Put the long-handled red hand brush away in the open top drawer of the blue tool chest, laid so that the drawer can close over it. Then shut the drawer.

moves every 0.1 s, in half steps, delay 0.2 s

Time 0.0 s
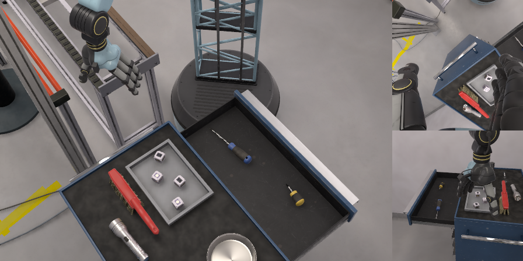C559 R414812491500600500599500485153t500408676i530590678m500590678r470590678e465671566

hold
R505506483500496500500t500503500i500497500m500497500r500497500
R509516457500488500500t500507500i500493500m500493500r500493500
R514526427500480500500t500510500i500490500m500490500r500490500
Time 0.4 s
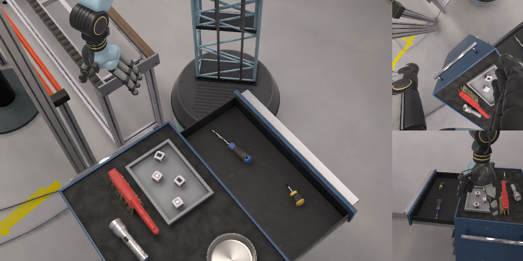C559 R414812490500600500599500485153t500408676i530590678m500590678r470590678e465671566

R518530407499474502500t500511500i500489500m500489500r500489500
R520532395499470502500t500509499i500490499m500490499r500490499
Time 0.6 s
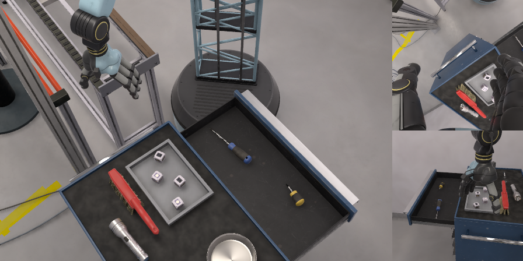C559 R415814485501600500600499491149t500412677i530585679m500585679r470585679e464673564

R521532391499470502500t500508499i500490499m500490499r500490499
R520534392497472503500t500506500i500490500m500490500r500490500
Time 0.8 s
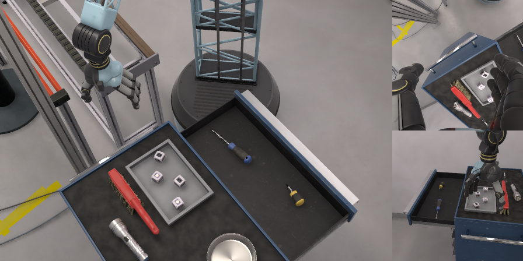C559 R417817474500600500600500501136t500419677i530578679m500578679r470578679e462678558

R521534394497472503500t500506500i500489500m500489500r500489500
R520532395497470503500t500507500i500489500m500489500r500489500
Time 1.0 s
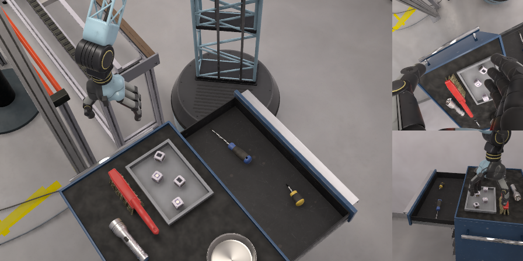C559 R419820462500600500599500512125t500423676i530571678m500571678r470571678e461685551

R520534395499470502500t500508500i500490500m500490500r500490500
R520536395499470502500t500509499i500495500m500495500r500495500
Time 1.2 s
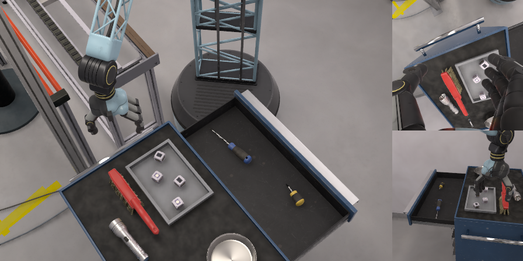C559 R422824451499600500597501523116t500426676i530565678m500565678r470565678e460692544

R520538395497470503500t500509499i500496500m500496500r500496500
R519534397497472503500t500509500
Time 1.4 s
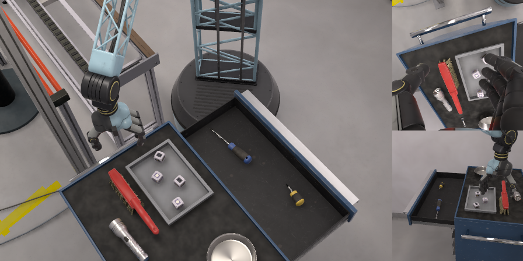C559 R424827440499600500594501533105t500431676i530559678m500559678r470559678e460701538

R518532401497474503500t500501500i500496500m500496500r500496500
R515530410497476503500i500499500m500499500r500499500
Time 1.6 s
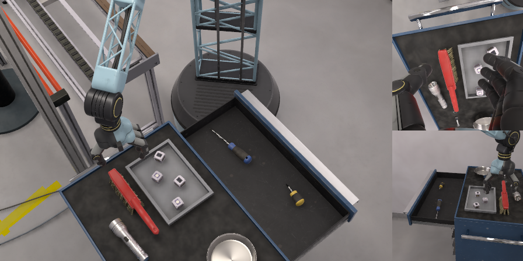C559 R426831429498600500590501544099t500436676i530558678m500558678r470558678e460711531

R515528425496478502500t500501500
R509520447496486502500t500504500i500499500m500499500r500499500
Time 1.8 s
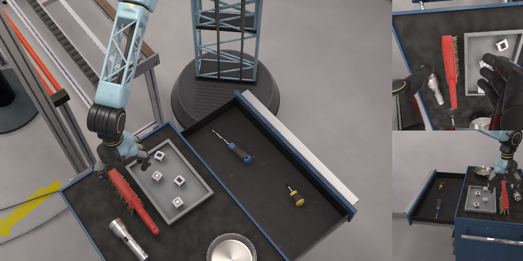C559 R427835419498600500585502552095t500438676i530556678m500556678r470556678e461723525

R504510474497494500500i500501500m500501500r500501500
hold
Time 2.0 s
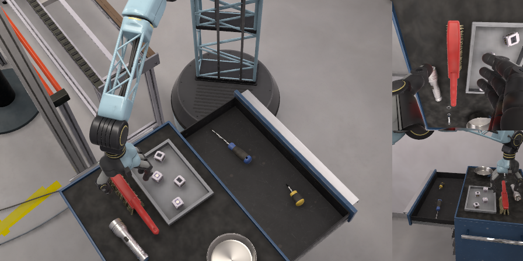C559 R429837412498600499581502558096t500437676i530556678m500556678r470556678e463734520

R499498502499500502500
hold
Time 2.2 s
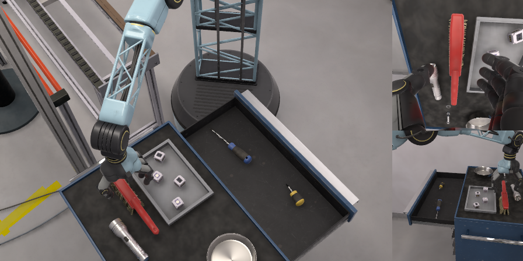C559 R429838409498600499580503559093t500440676i530556678m500556678r470556678e464740518

R501510498t500503500i500497500m500497500r500497500
R500532494t500506500i500493500m500493500r500493500
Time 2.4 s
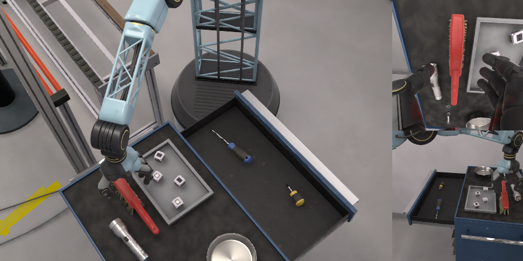C559 R429838410497600498580503559093t500441676i530556678m500556678r470556678e464739518

R499550492t500509500i500490500m500490500r500490500
R498556493t500511500i500488500m500488500r500488500
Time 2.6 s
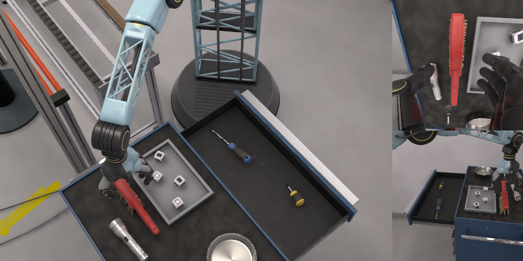C559 R429839409497600498580503559091t500442676i530555678m500555678r470555678e464740518

R497546495t500511500i500488500m500488500r500488500
R498534496t500511500i500488500m500488500r500488500
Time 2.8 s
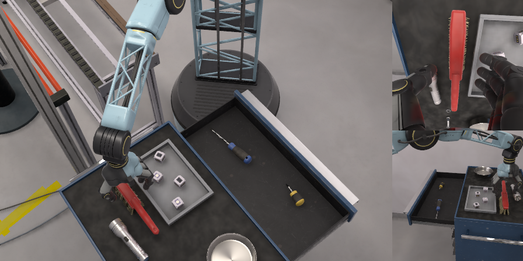C559 R429845408497600498580503559080t500447676i530549678m500549678r470549678e464745517

R501526498t500512500i500488500m500488500r500488500
R501520498t500512500i500488500m500488500r500488500
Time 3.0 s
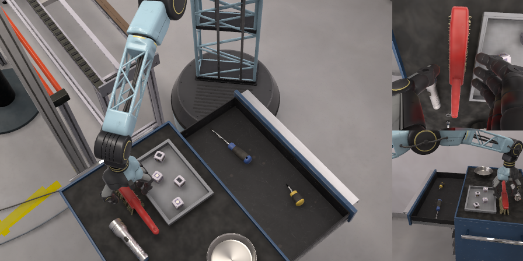C559 R429850408497600498581503559066t500453676i530542678m500542678r470542678e464749516

R500516500t500512500i500488500m500488500r500488500
Rt500512500i500488500m500488500r500488500
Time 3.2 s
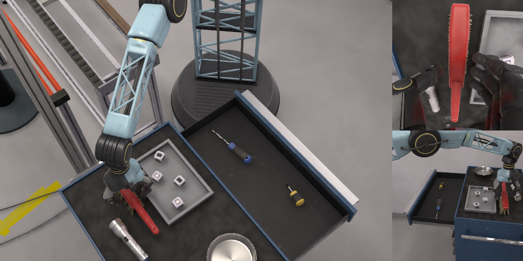C559 R429853408497600498580503559053t500459676i530535678m500535678r470535678e464752516

R501502498t500512500i500488500m500488500r500488500
Rt500512500i500495500m500495500r500495500
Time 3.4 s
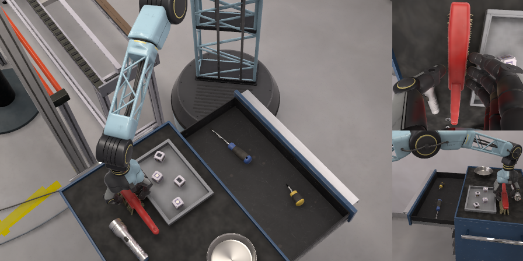C559 R429854408497600498580503559040t500466676i530528678m500528678r470528678e464753515

Rt500505498i500499499m500499499r500499499
Rt500515494i500494497m500494497r500494497
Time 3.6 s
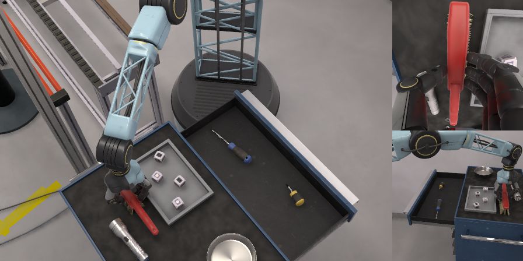C559 R429854408497600498580503559032t500468677i530524679m500524679r470524679e465753515

Rt500524490i500487495m500487495r500487495
R502488501t500527489i500485495m500485495r500485495
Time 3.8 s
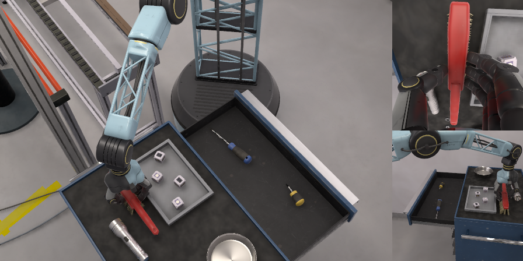C559 R429854408497600498580503559033t500470677i530525679m500525679r470525679e465753515

R503466503i500484495m500484495r500484495
R512444505
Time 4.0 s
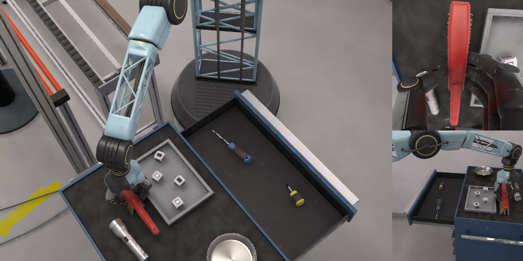C559 R429854408497600498580503559031t500471676i530525678m500525678r470525678e465753515

R530428511497500503500e504406517
R548428513496498505500e510392522
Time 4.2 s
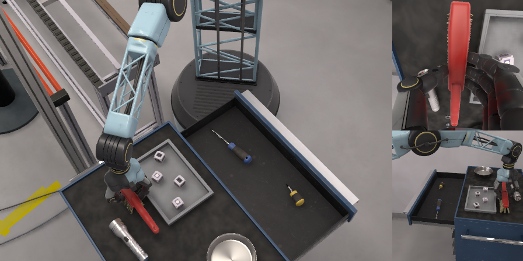C559 R429850408497600498580504559030t500471676i530524678m500525678r470525678e465751516

R558442516496498505500
R546468514498500506500
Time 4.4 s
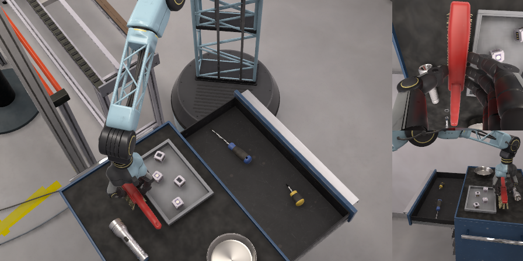C559 R433843409496600496580505559030t500471676i530524678m500524678r470524678e465741517

R524488506
R507496501
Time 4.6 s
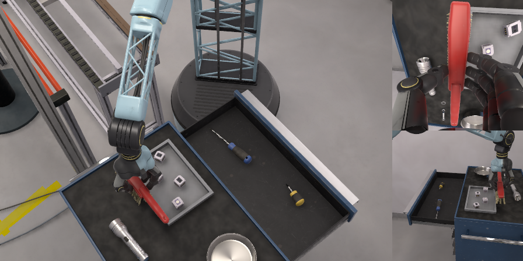C559 R439838411494600495580508560030t500471676i530524678m500524678r470524678e467730520

hold
hold
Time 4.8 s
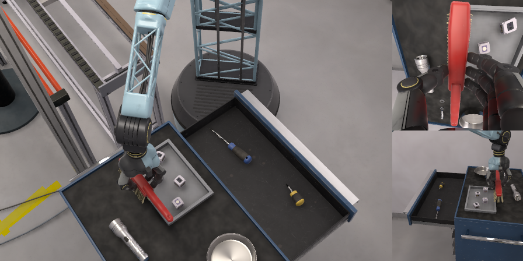C559 R441837411492600495580509560030t500471676i530524678m500524678r470524678e469726520

R536498508495500506500
R575498515489500512500
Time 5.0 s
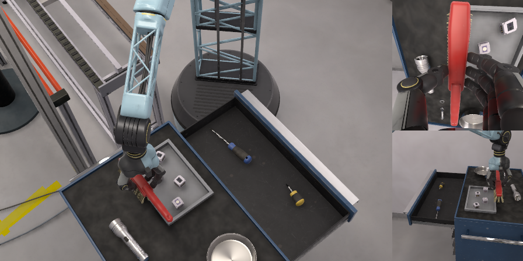C559 R441837411493600495580509559030t500471676i530524678m500524678r470524678e469726520

R608494523487500518500
R616494525486500522500
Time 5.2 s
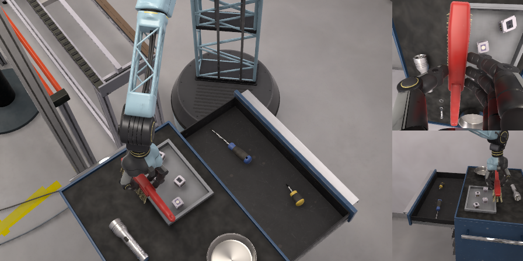C559 R445838411490599492580512559030t500471676i530524678m500524678r470524678e470724521

R616498525486500522500
R612496527484500521500e609440513
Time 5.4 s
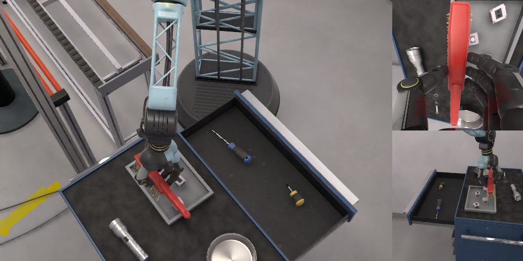C559 R457837414483598487579521558030t500471676i530524678m500524678r470524678e478714522

R612496530484500521500e595450517
R614498531486500522500e589462514
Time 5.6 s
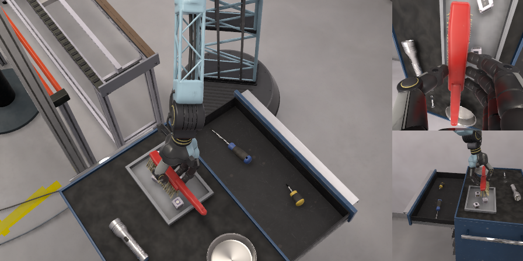C559 R469837416476595482577530557030t500471676i530524678m500524678r470524678e491706523

R615500527486500522500e590476510
R613498522486500522500e586486509
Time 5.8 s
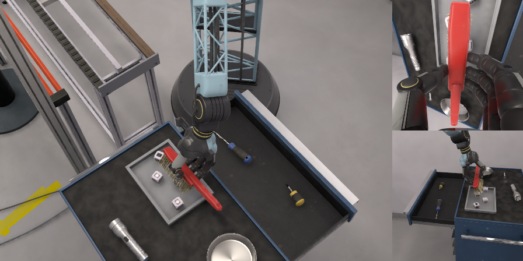C559 R480837419469592476574539555030t500471676i530524678m500524678r470524678e500701525

R609500521486500522500e575496505
R603502519484502521500e578506502
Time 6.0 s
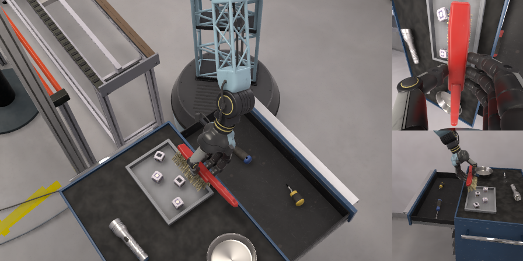C559 R492837422462588471570548552030t500471676i530524678m500524678r470524678e510698526

R602514517486502519500e595516501
R602526520486500519500e612530500
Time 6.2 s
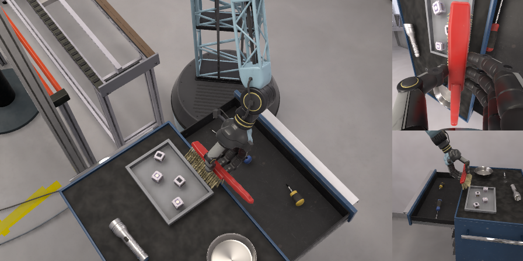C559 R503837424455583466566556550030t500471676i530524678m500524678r470524678e518697527

R598544522486500522500e617546497
R589564520486500522500
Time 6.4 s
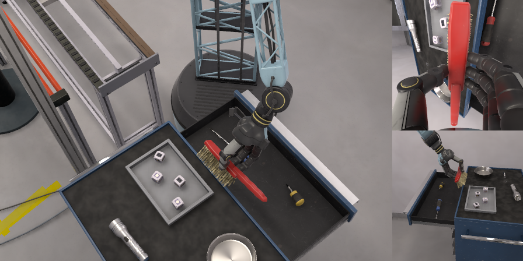C559 R514838426449578462563563546030t500471676i530524678m500524678r470524678e527698527

R572586515487500518500
R553600512490500515500
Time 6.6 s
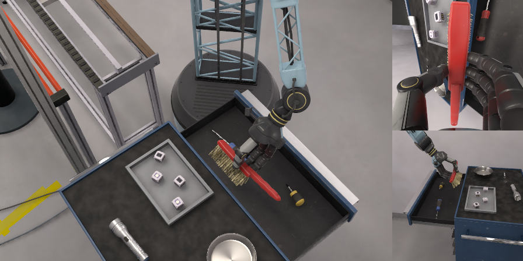C559 R524843428444571458557570543030t500471676i530524678m500524678r470524678e540703527

R532608512491500513500
R516612509492500509500
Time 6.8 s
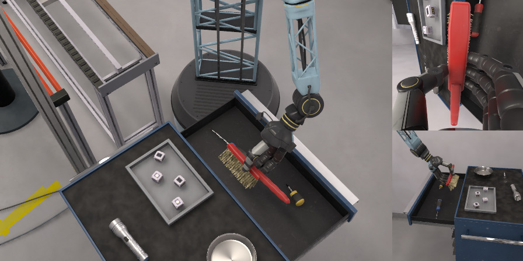C559 R531853429440566455553575539030t500471676i530524678m500524678r470524678e551711525

R505604507495500506500
R500586503496500505500e520584483
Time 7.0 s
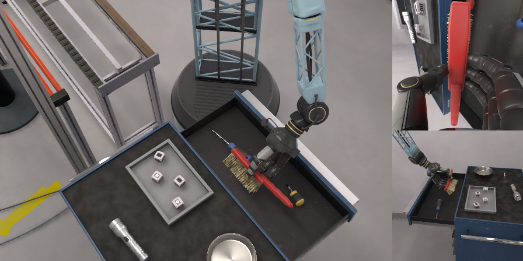C559 R534865430436562454550579537030t500471676i530524678m500524678r470524678e559722523

R499562502497500503500
R498542499
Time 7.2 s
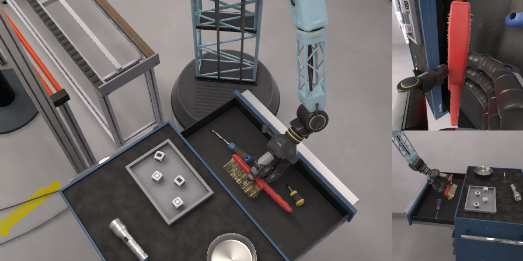C559 R534875430435560453548580535030t500471676i530524678m500524678r470524678e563733522

R500524500499498502500
hold
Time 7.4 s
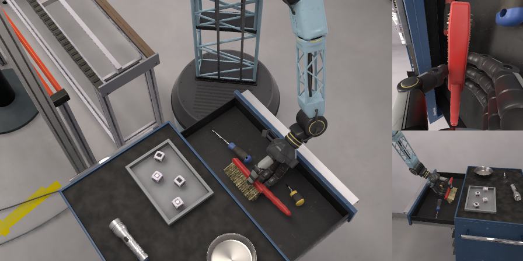C559 R534881430434559452547581535030t500471676i530524678m500524678r470524678e564740520

hold
hold
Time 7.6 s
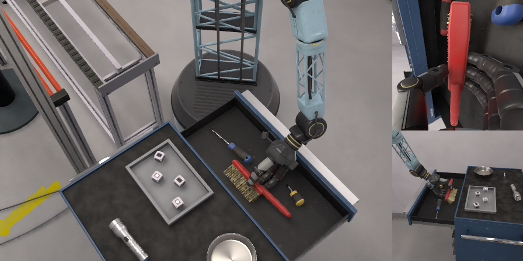C559 R534884430434558452546582535030t500471676i530524678m500524678r470524678e565743520

hold
hold
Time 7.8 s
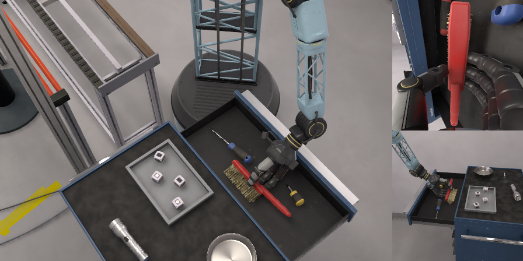C559 R534884430434558451546582534030t500471676i530524678m500524678r470524678e565744520

Rt500518494i500488497m500488497r500489497
Rt500505498i500497499m500497499r500497499
R500500500t500499500i500501500m500501500r500501500
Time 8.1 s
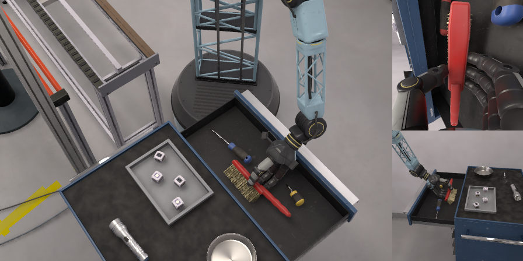C559 R534884430435558451547581535030t500471676i530524678m500524678r470524678e565743520

hold
Rt500499500
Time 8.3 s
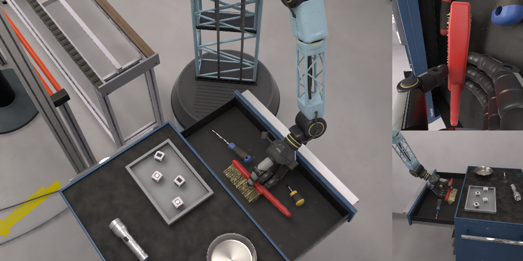C559 R534884430435558451547581535032t500470676i530525679m500525679r470525678e565743520

Ri500500499m500500499r500500499
Rt500497500i500502500m500502500r500503500
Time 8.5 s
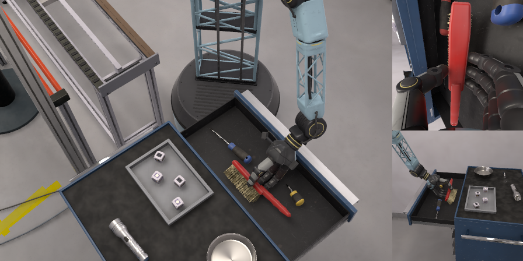C559 R534884430435558452547581535034t500470676i530527679m500527679r470527679e565744520

Rt500497499i500503499m500503499
Rt500497500r500503500
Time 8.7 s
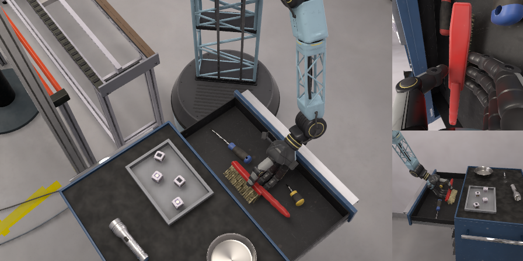C559 R534884430435558452547581535036t500469676i530528679m500527679r470527678e565744520

Rt500499500r500501500
R503496503t500501500i500501500m500502500r500502500
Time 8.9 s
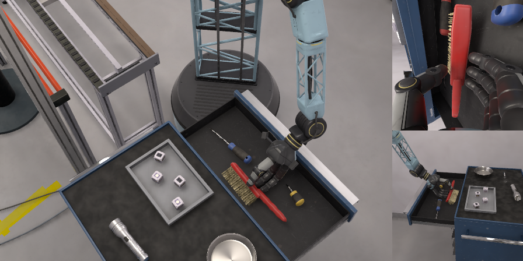C559 R534884430434558451547582534039t500467676i530530678m500529678r470529679e565744520

R514480512m500501500
R524458518t500501500
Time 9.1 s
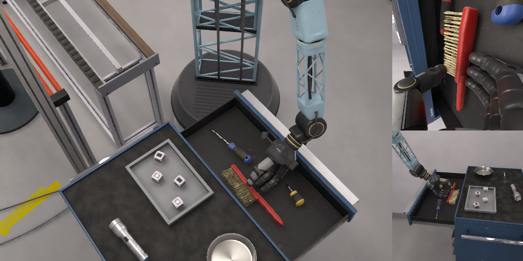C559 R534884430434558452547582534041t500466676i530530678m500530678r470530678e565744520

R530430521r500500499
R530414524
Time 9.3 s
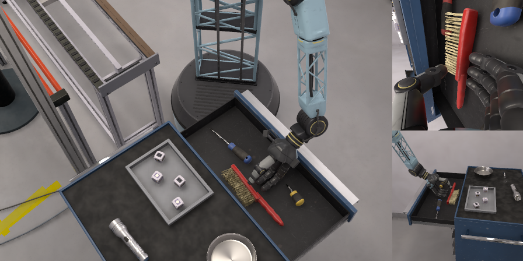C559 R536881431435558451547582534041t500467676i530530678m500531678r470531679e566742521

R539416531
R552432543
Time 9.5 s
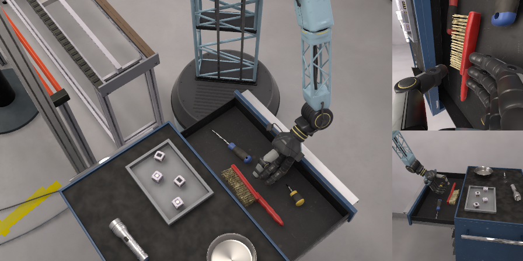C559 R540873434435558451546582535041t500467676i530531678m500531678r470531678e567735523

R571456552e523456531
R583476557
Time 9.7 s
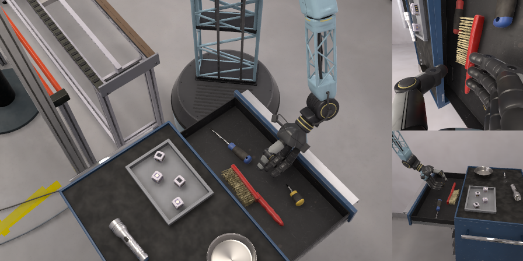C559 R544864437435558451547581535041t500467676i530531678m500531678r470530678e569727527

R585490561
R585496561
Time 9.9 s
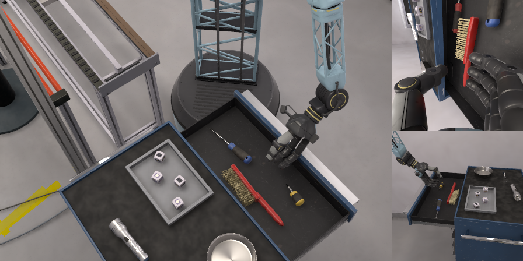C559 R552860443435558451547581535041t500467676i530531678m500531678r470531678e571721530

R585500558
R583504557501500498500
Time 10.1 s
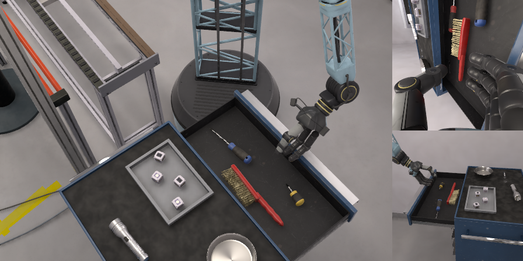C559 R561859450435558451547581535040t500467676i530531678m500531678r470531678e575720533

R582510561
R579522561
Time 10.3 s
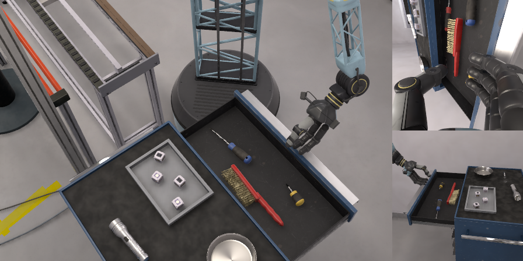C559 R570860456435558451547581535040t500467676i530531678m500531678r470531678e580720537

R573546556
R561568543
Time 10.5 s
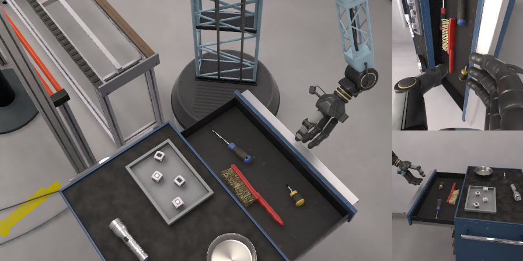C559 R578861462435559451547581535040t500467676i530531678m500531678r470531678e584720540

R540586527e531576495
R524592515
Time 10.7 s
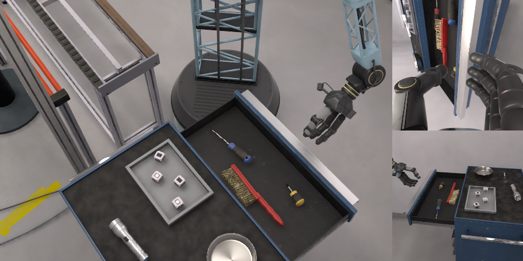C559 R586866468435559451547581535040t500467676i530531678m500531678r470531678e589724542

R508582507
R500560503
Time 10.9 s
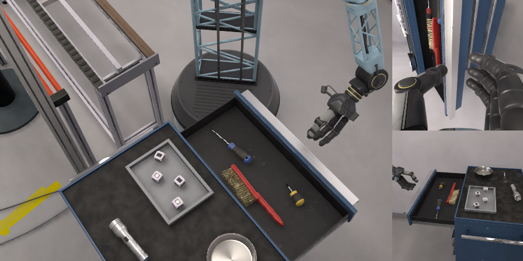C559 R590876470435559452547581535040t500467676i530531678m500531678r470531678e593732542

R497530503
hold
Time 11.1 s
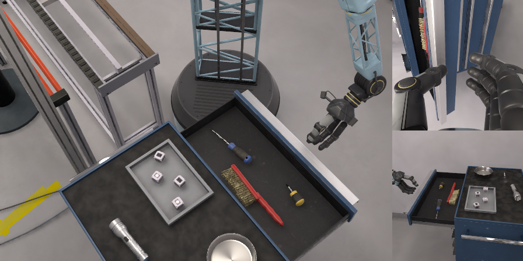C559 R591884471435558452547581535040t500467676i530531678m500531678r470531678e595740541

hold
hold
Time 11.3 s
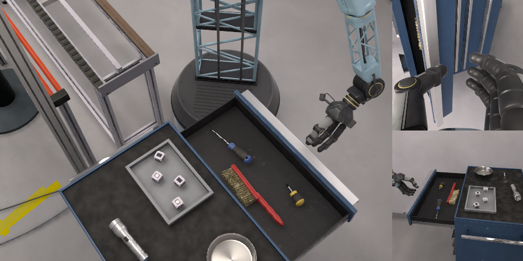C559 R590887471435558452547581535040t500467676i530531678m500531678r470531678e596744541

R497500497
R488500489
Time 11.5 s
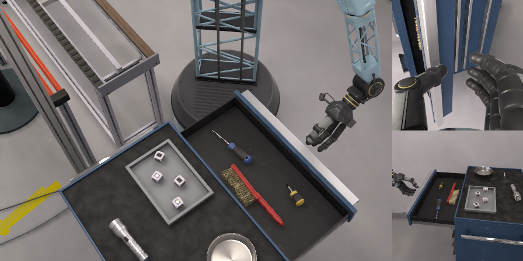C559 R590886471435559451547581535040t500467676i530531678m500531678r470531678e596743541

R478500483
R469498478
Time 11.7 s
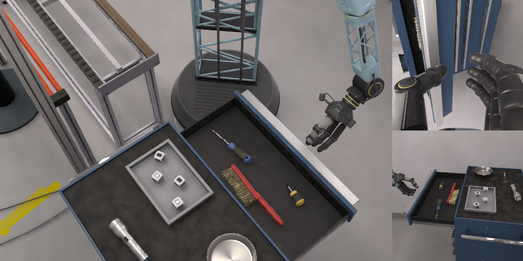C559 R590887471435559451547581535040t500467676i530531678m500531678r470531678e596743541

R461498474
R449498464
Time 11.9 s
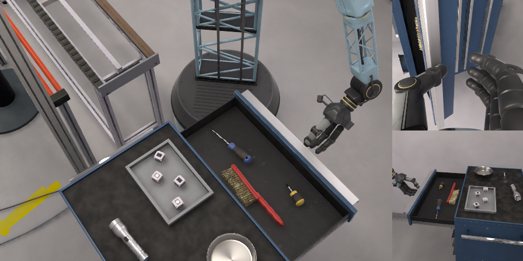C559 R587887469435559452547581535040t500467676i530531678m500531678r470531678e595743540

R433502452
R421502444t500494502
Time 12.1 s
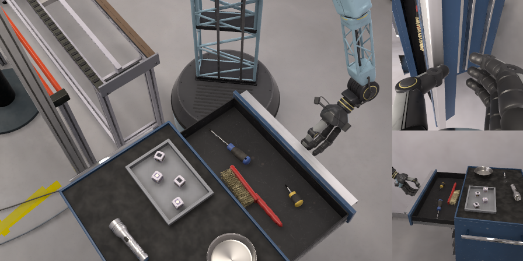C559 R584886467435559451547581535037t500471674i530531678m500531678r470531678e593743539

R415500442
R412500439t500493502e448496462
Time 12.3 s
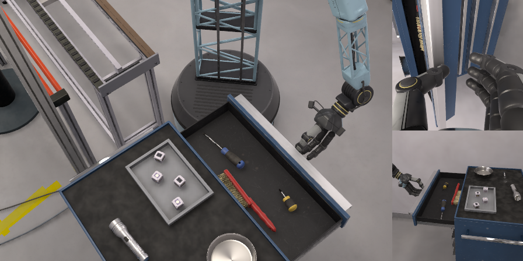C559 R577886461435558451547581535036t500471674i530531678m500531678r470531678e591743537

R412500436t500492503
R411500435t500491503
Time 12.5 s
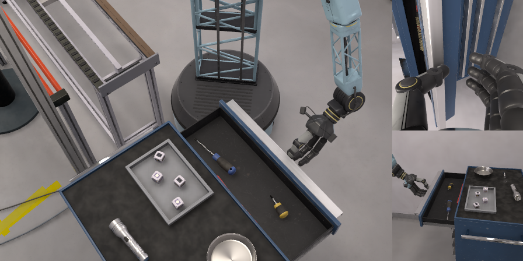C559 R569886455435558451547581535036t500471674i530531678m500531678r470531678e587743533

R411500435t500491503
R411498435t500491502
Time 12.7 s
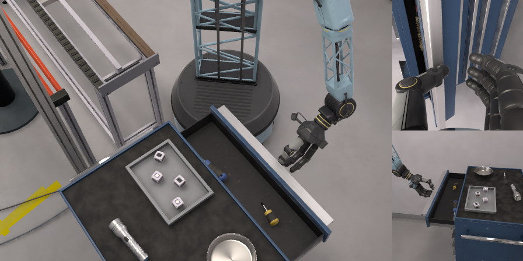C559 R560886449435559452547581535037t500470675i530531678m500531678r470531678e582743530

R411498435
R412496436t500491502
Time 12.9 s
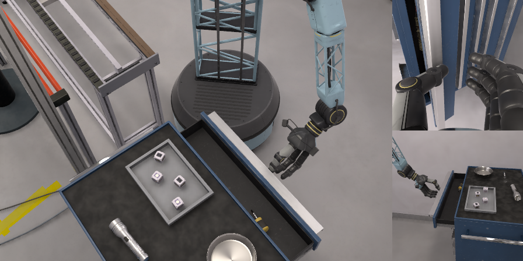C559 R552887443435559452547581535039t500469676i530531678m500531678r470531678e577744526

R417496440
R430496452500500500500t500491502
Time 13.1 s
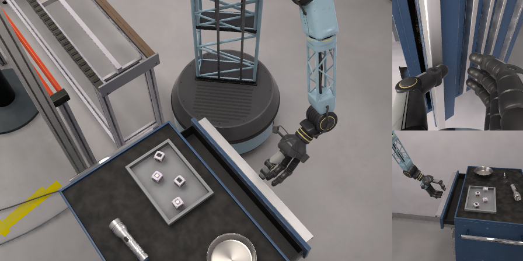C559 R543887436435559452547581535039t500469676i530531678m500531678r470531678e572744523

R447498464
R463498473
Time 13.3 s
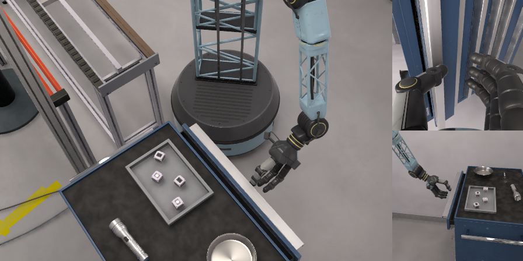C559 R535886430435559452547581535040t500468676i530531678m500531678r470531678e568745521

R469498478
R481500486
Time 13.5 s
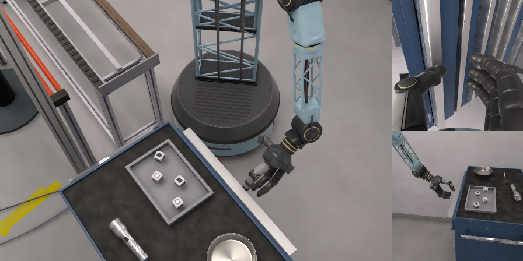C559 R530886427435559452547581535043t500465677i530531678m500531678r470531678e564746519

Rt500502499
R498500499t500503499
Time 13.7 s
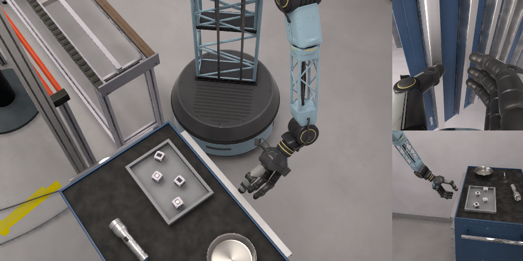C559 R527886425435559452547581535045t500462677i530531678m500531678r470531678e562747518

Rt500504499
R502498504t500501499i500503500m500503500r500503500
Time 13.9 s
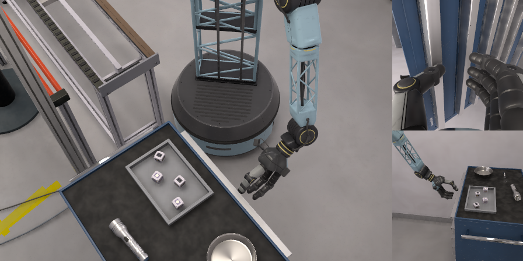C559 R527886425435559452547581535045t500463677i530531678m500531678r470531678e562747518

R518494516t500496499i500506500m500506500r500506500e505490504
R539490529t500492499i500510500m500509500r500509500
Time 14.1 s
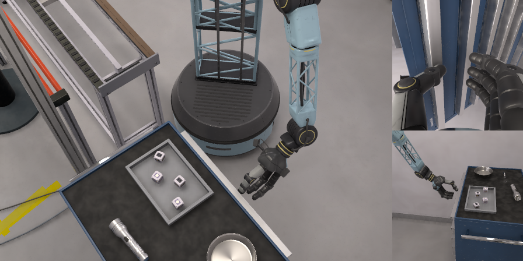C559 R527886425435559452547581535043t500465676i530531678m500531678r470531678e562747518

R555480540t500489500i500511500m500511500r500511500
R563470547t500488500i500512500m500512500r500512500
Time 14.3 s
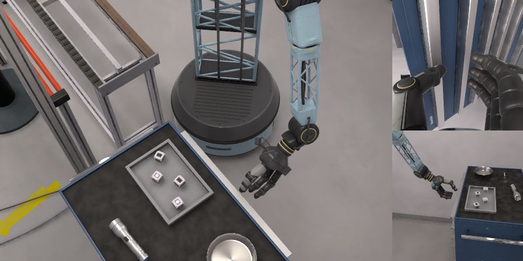C559 R530886427435559452547581535048t500463676i530534678m500534678r470534678e562746518

R564462548i500509500
R561460546m500506500
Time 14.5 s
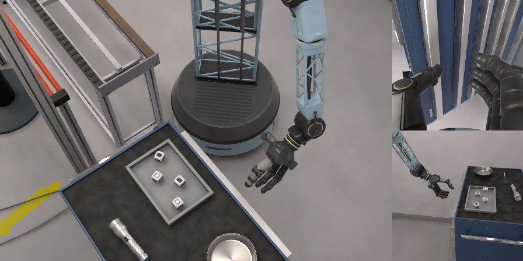C559 R536883431435559451547581535060t500457676i530541678m500540678r470540678e565743520

R548464537
R534474528
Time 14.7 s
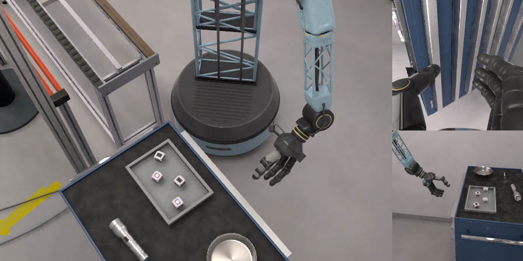C559 R543879436436559451547581535071t500452676i530546678m500546678r470546678e569739523

R518486513
hold
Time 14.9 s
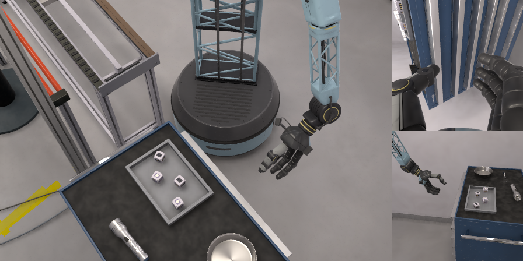C559 R547875440435559451547581535074t500451676i530548678m500548678r470547678e572735526

R500500500
hold
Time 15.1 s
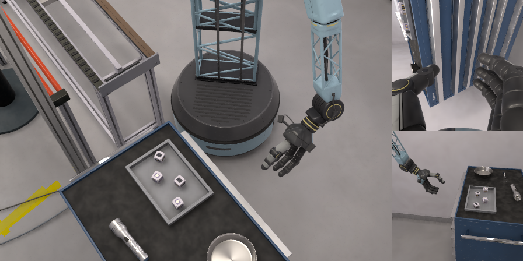C559 R549874441435559451547581535074t500450676i530548678m500548678r470547678e573733527

hold
hold
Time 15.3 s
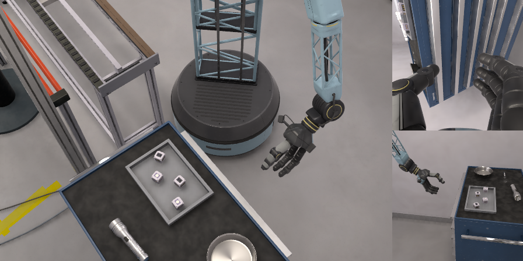C559 R549874441435559452547581535074t500450676i530548678m500548678r470547678e573733527

hold
hold
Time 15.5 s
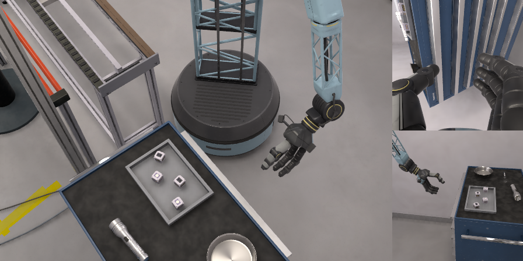C559 R549874441435559452547581535074t500450676i530548678m500548678r470547678e573733527

hold
hold
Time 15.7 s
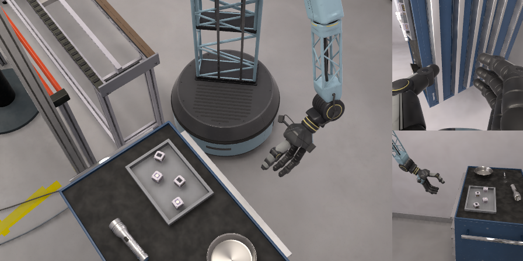C559 R549874441435559452547581535074t500450676i530548678m500548678r470547678e573733527

hold
hold
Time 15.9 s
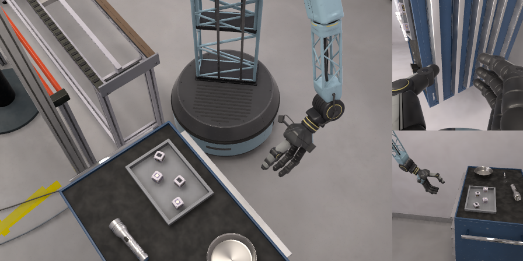C559 R549874441435559452547581535074t500450676i530548678m500548678r470547678e573733527

done
